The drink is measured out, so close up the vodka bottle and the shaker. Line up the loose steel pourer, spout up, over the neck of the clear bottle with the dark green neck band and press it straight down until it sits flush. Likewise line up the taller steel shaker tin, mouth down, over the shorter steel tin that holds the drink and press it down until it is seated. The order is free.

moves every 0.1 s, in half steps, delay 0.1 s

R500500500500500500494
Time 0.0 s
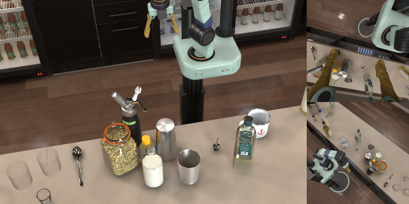C546 R495759595500600500599500516100e531727619

R500502496502498501500
R501506489503494504500
R503512477505488507504
R503520463505480512500
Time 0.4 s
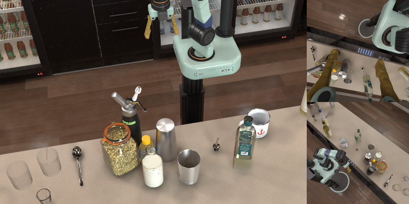C546 R495760593498600502598501519094e531727619

R503526453508474515500
R504530446510472516500
R503532444512470517500
R503532444511468519500
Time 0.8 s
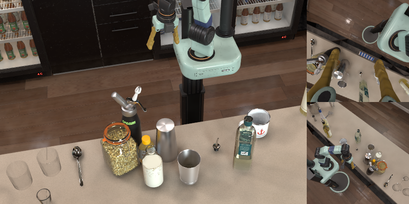C546 R496766583487599508592510537094e532727617

R503532444511468519500
R503532444511468519500
R502534445512468517500
R502534445510468516500
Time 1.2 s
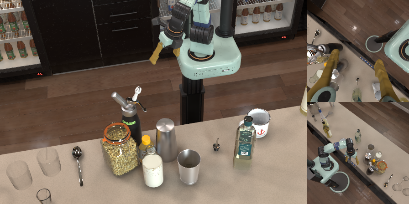C546 R496772572471595512580517558094e531728612

R502532445509468518500
R505532445511468519500
R505532445511468519500
R505530445511468519500
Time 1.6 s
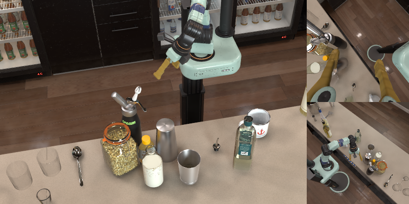C546 R498780559454588512559520578094e533731602

R505528445512468517500
R508526444512468517500
R509524442511468519500
R509524442511466519500
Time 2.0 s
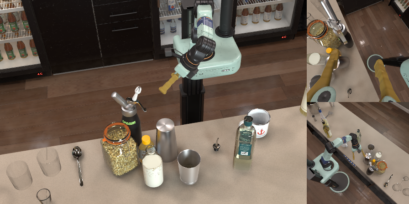C546 R499785549442581509541519589094e534734596

R508524444512466517500
R508524444512468517500
R508524444511468519500
R507526445511468519500
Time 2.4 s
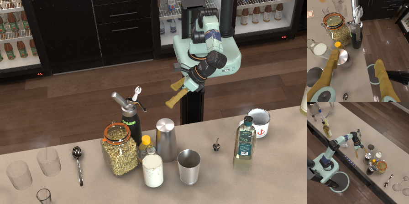C546 R501790537431573501517515597094e538739588

R504530446512468517500
R502532447512466517500
R498534454510468516500
R494536463510472516500
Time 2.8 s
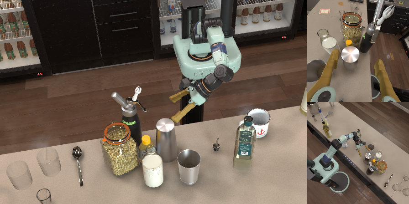C546 R502797526423562489490505599094e541746581

R490532475507478512500
R491522487505484509500
R494512495503490504500
hold
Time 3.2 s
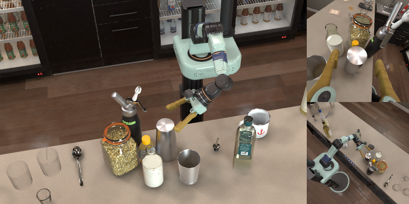C546 R500802522420557482478500598094e542748579

hold
R497502501
R494508499
R489514499
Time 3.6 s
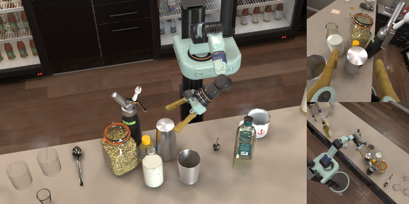C546 R500803522420558482478500597094e541748579

R479528497
R471540495
R471548495
R476548495
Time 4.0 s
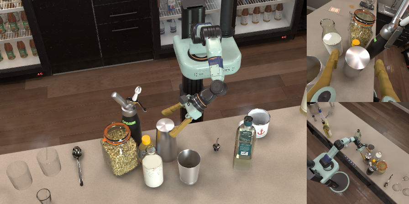C546 R496809521420558482478500598094e540751577

R484538497
R490524497
hold
hold
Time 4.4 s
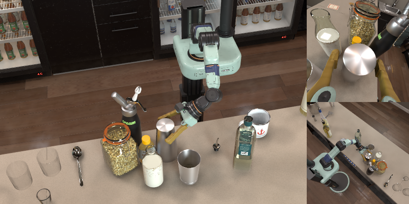C546 R492816520420558482478500598094e538755574

R500500500
R500500500500500500466
hold
hold
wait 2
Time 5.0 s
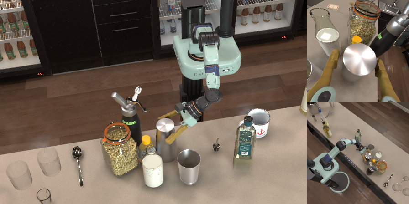C546 R492816520420558482478500597088e538755574

hold
hold
hold
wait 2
R502494501
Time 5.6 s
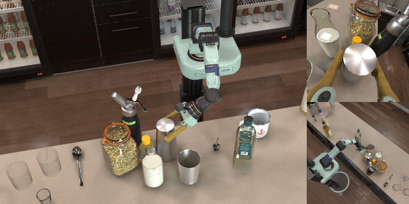C546 R492816520420558482478500597069e538755574

R502486501
R504470500
R509456500499498502500
R514438498499488502500
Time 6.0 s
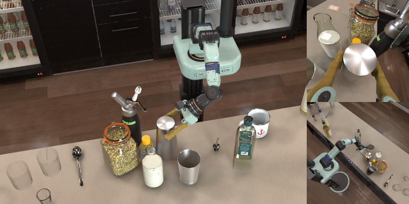C546 R493812520421558482478500597069e538754575

R518426495500480500500
R524414492500472500500
R528408489499466502500
R532412485499464502500
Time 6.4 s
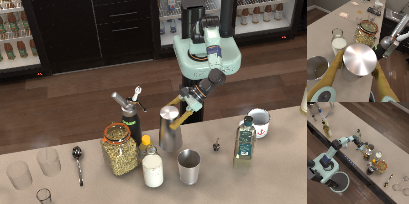C546 R498796519425558469462500592069e539744583

R535422479500466500500
R535440470500468500500
R533460460499470502500
R526478448499470502500
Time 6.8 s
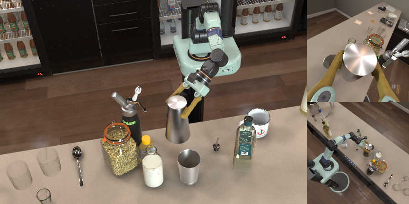C546 R506781513435557450439500579069e539736592

R518492440500470500500
R508500435498472499500
R501506438498474499500
R496510449
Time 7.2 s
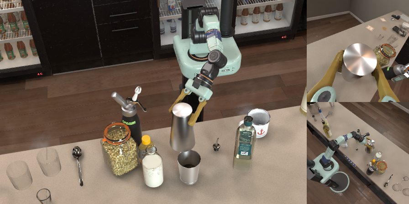C546 R508781500447558438424500565069e538740587

R496508462
R497506474498498499500
R498502486
hold
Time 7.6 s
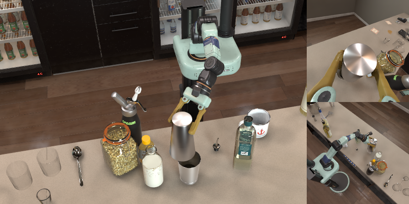C546 R508782494449558436422500563069e537744583

hold
R499500502
hold
hold
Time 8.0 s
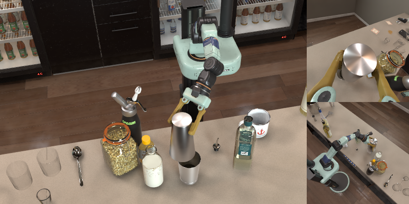C546 R507782494449557436422501563069e537744582

R504498497
R510498494
R517500488502500501500
R523502485
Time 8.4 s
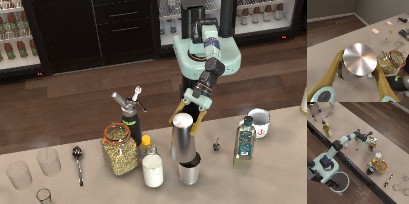C546 R509782492448558437422500563069e538746581

R524504483
R520508483
R512510490
R504510497
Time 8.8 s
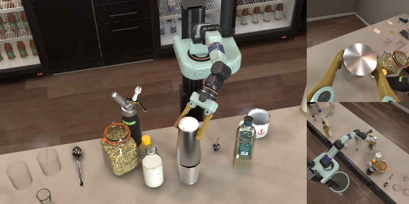C546 R513784489448558437422500563069e540750577

R500510500
R499514502
R499514502
R502514501
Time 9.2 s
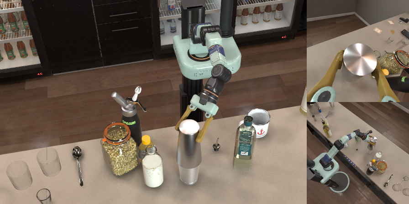C546 R513787489448558437422500563069e540751577

R502514501
R499516502
R499516502
R498516499
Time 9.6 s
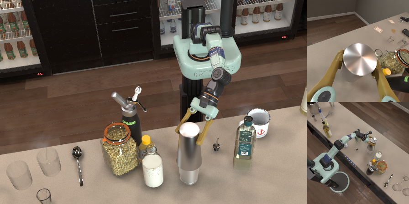C546 R513790489448558437422500563069e540751577

R496514498
R497518496
R496520494
R495522493
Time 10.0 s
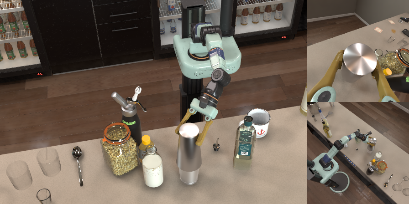C546 R513791489448557436422500563069e540751577

hold
R496520496
R499510497
R500500500
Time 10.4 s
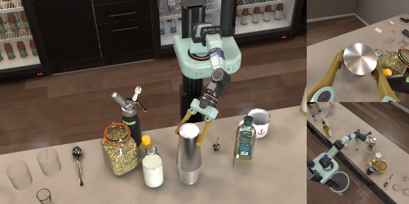C546 R513791489448557436422500563069e540751577

R500494500
R500490500
hold
hold
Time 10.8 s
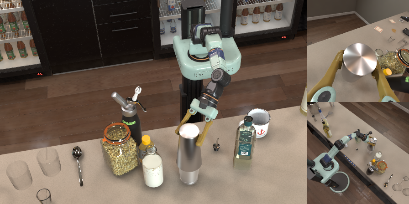C546 R513790489449558437422500563069e540751577

R500494504
hold
hold
hold
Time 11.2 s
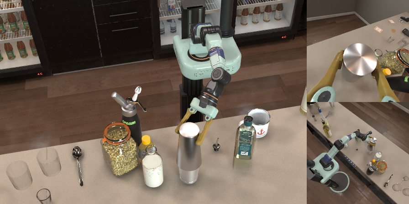C546 R513790489449558437422500563069e540751577

hold
hold
R501500503
R501502503
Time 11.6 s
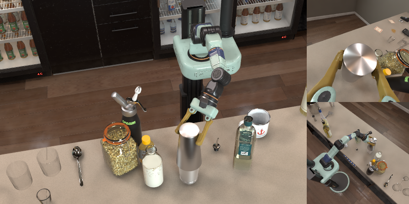C546 R513790489448558437422500563069e540751577

R501506503
R499506502500500500525
hold
hold
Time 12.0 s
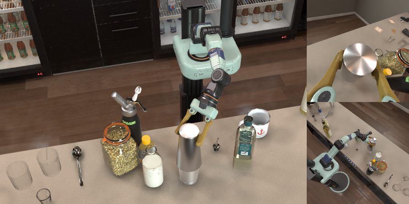C546 R513791489448558437422500563073e540751577

hold
R500502500
hold
hold
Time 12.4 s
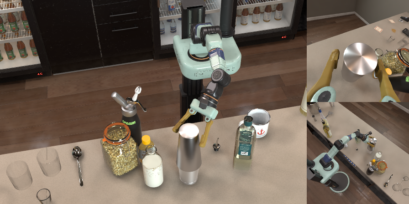C546 R513791489448558437422500563094e540751577

hold
R507498508
R517496520
R535494537
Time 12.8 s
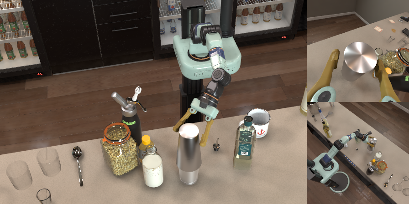C546 R514791490448558437422500563094e540750577

R554498553501496503460
R565514563501490507460
R567536564501484512460
R559564556503480513500
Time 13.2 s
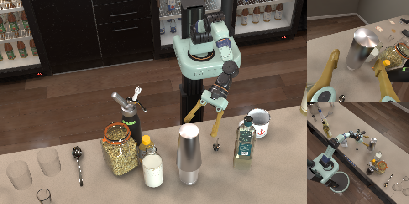C546 R525792501450555434419497559093e544742585

R549584549505478507460
R540588555508476502483
R534580566508476497500
R540570578509474491500
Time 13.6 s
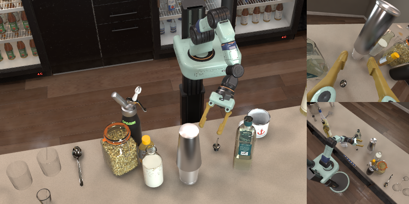C546 R535808513458555428411491545054e548740589

R545566580511474487500
R538564559510478485500
R528564534509482487500
R514552512507486490500
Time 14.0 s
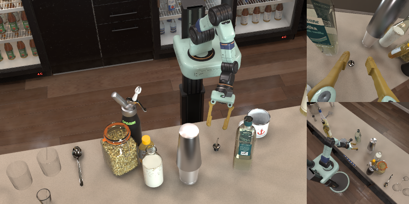C546 R543821527475561425404497529044e549738591

R504536500505492494500
R499518497
R500506500501498498500
hold
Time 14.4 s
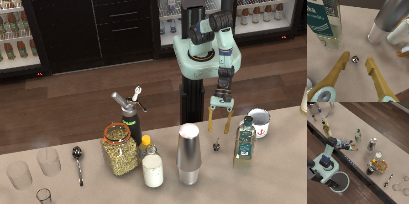C546 R545828527482564425403500524044e549742587

hold
hold
R498506495
R498516490
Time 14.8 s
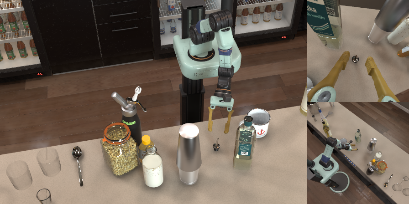C546 R545828527482564425403500523044e549742587

R495530484
R495544478
R495552475
R494552477
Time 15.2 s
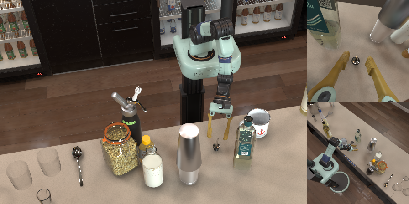C546 R544836522482564425403500523044e550750580

R495540487
R497524492
R499510497
hold
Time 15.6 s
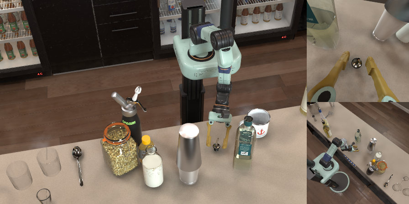C546 R543842520482564425403500523044e550755576

hold
R500500500500500500474
hold
hold
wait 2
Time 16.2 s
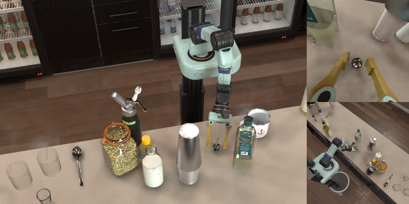C546 R543842520482564425403500523041e550755576

hold
hold
hold
R500486500
R500470500
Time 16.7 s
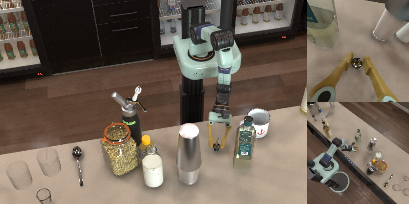C546 R543842520482564425403500523026e550755576

R503446499501502503500
R505424498499504506500
R508414497498506513500
R508414497497506516500
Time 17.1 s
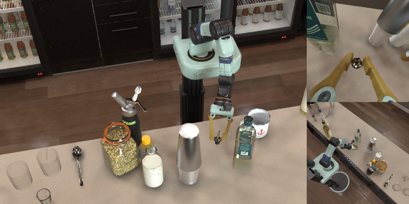C546 R544827520478563426403496525026e550744585

R511414496496508518500
R514414498497506516500
R520414496499504515500
R525412495499502511500
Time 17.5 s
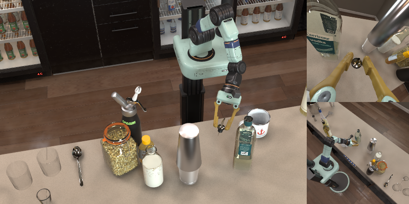C546 R547809520468559425405486529026e550737594

R533408492498500508500
R539406488500498504500
R544404488503492499500
R547404490503488495500
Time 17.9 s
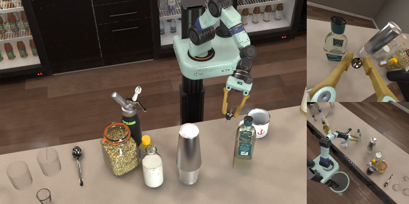C546 R555790518468558425405483527026e550733601

R545406486501484489500
R539412479501482485500
R531426464503482481500
R526442448503482481500
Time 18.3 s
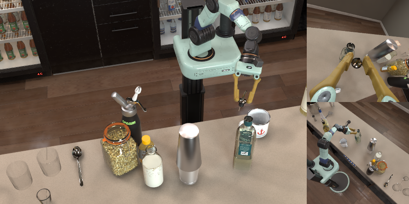C546 R563774515481562424402490517026e548732603

R517464435501484485500
R509484433500488491500
R502498447498492495500
R499502466
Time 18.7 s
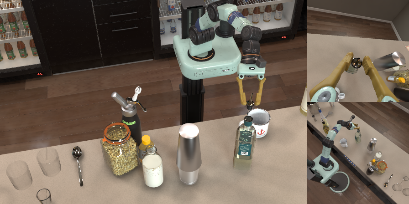C546 R566767501495565424400500507026e549737593

R496502485
hold
hold
hold
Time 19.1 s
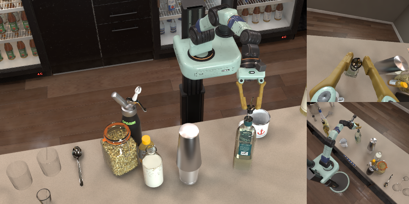C546 R566768500495564423400500506026e549738591

hold
R500508500
R499516502
R498522504
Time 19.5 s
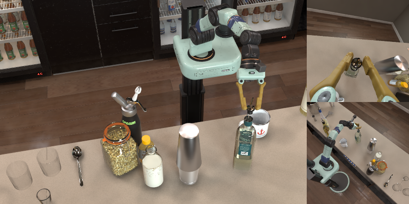C546 R566769500495564423400500507026e549738592

R499524502
R499522502
R500520500
R500516500
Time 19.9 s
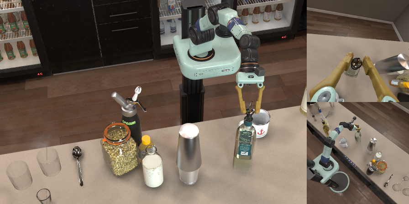C546 R566774500495564423400500507026e549738592

R498516499
R499516502
R499518502
R500518500
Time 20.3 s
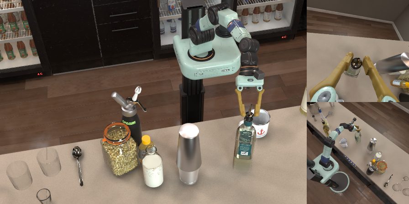C546 R566777500495564423400500507026e549738592

R500518500
R498516499
R499514497
R499512497
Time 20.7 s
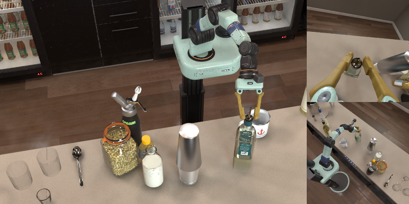C546 R565781500495564423400500507026e549738592

R499510497
hold
hold
R499504497
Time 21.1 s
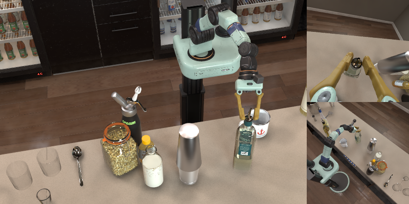C546 R565781500495563423400500506026e549738592

R500498500
R500494500
R500490500
hold
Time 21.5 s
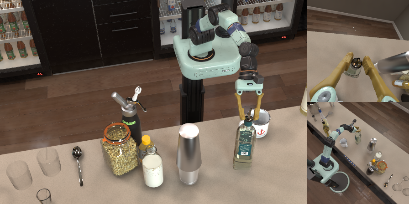C546 R565781499495564424400500507026e549738592

R500490504500500500500
hold
hold
hold
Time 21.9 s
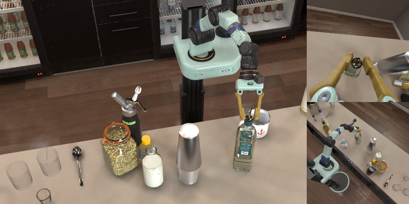C546 R566780500495565424400500507026e549738592

hold
R499498502
R499500502
R498502504
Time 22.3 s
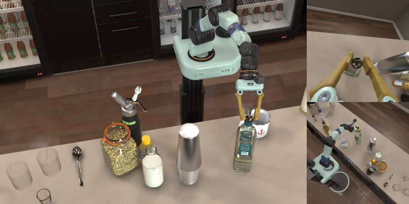C546 R566781499495565424400500507026e549738592

R498500504500500500518
R500500504
R499500502
hold
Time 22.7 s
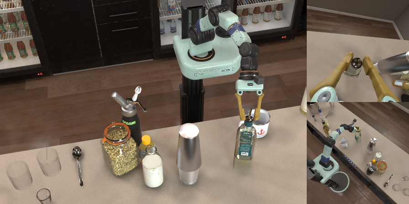C546 R566781499495564424400500507034e549738591

hold
hold
hold
hold
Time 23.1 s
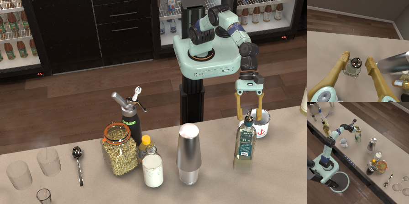C546 R566781499495565424400500507044e549738591

R501498512
R501494525
R503488548
R505482567
R506478579
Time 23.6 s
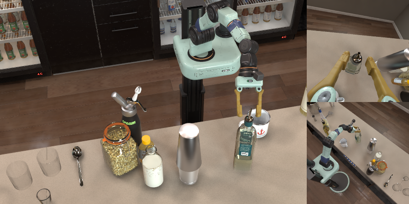C546 R566779506495564424400500507044e547733599

R505480576
R503486557
R501494534
R500498513
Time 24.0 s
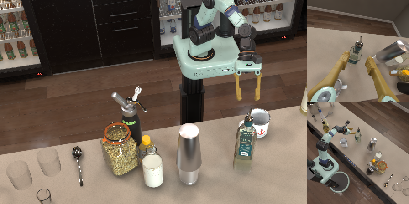C546 R567775519495564423400500506044e545729608

R501500503
hold
hold
R499500502
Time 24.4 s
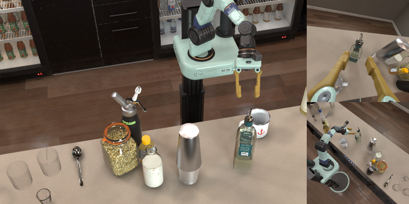C546 R567775521495565424400500507044e544729609

hold
hold
hold
hold
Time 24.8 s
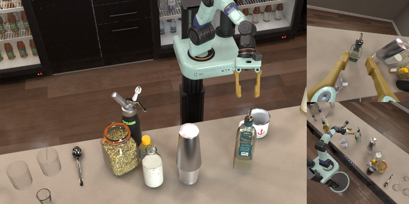C546 R567775521495565424400500507044e544729609

hold
hold
hold
hold
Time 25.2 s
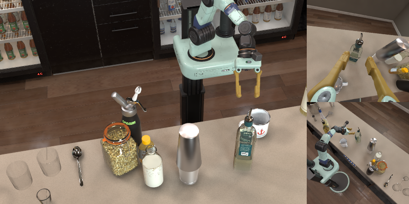C546 R567775521495565424400500507044e544729609

hold
hold
hold
hold
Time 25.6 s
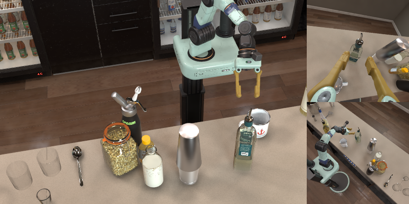C546 R567775521495565424400500507044e544729609

done
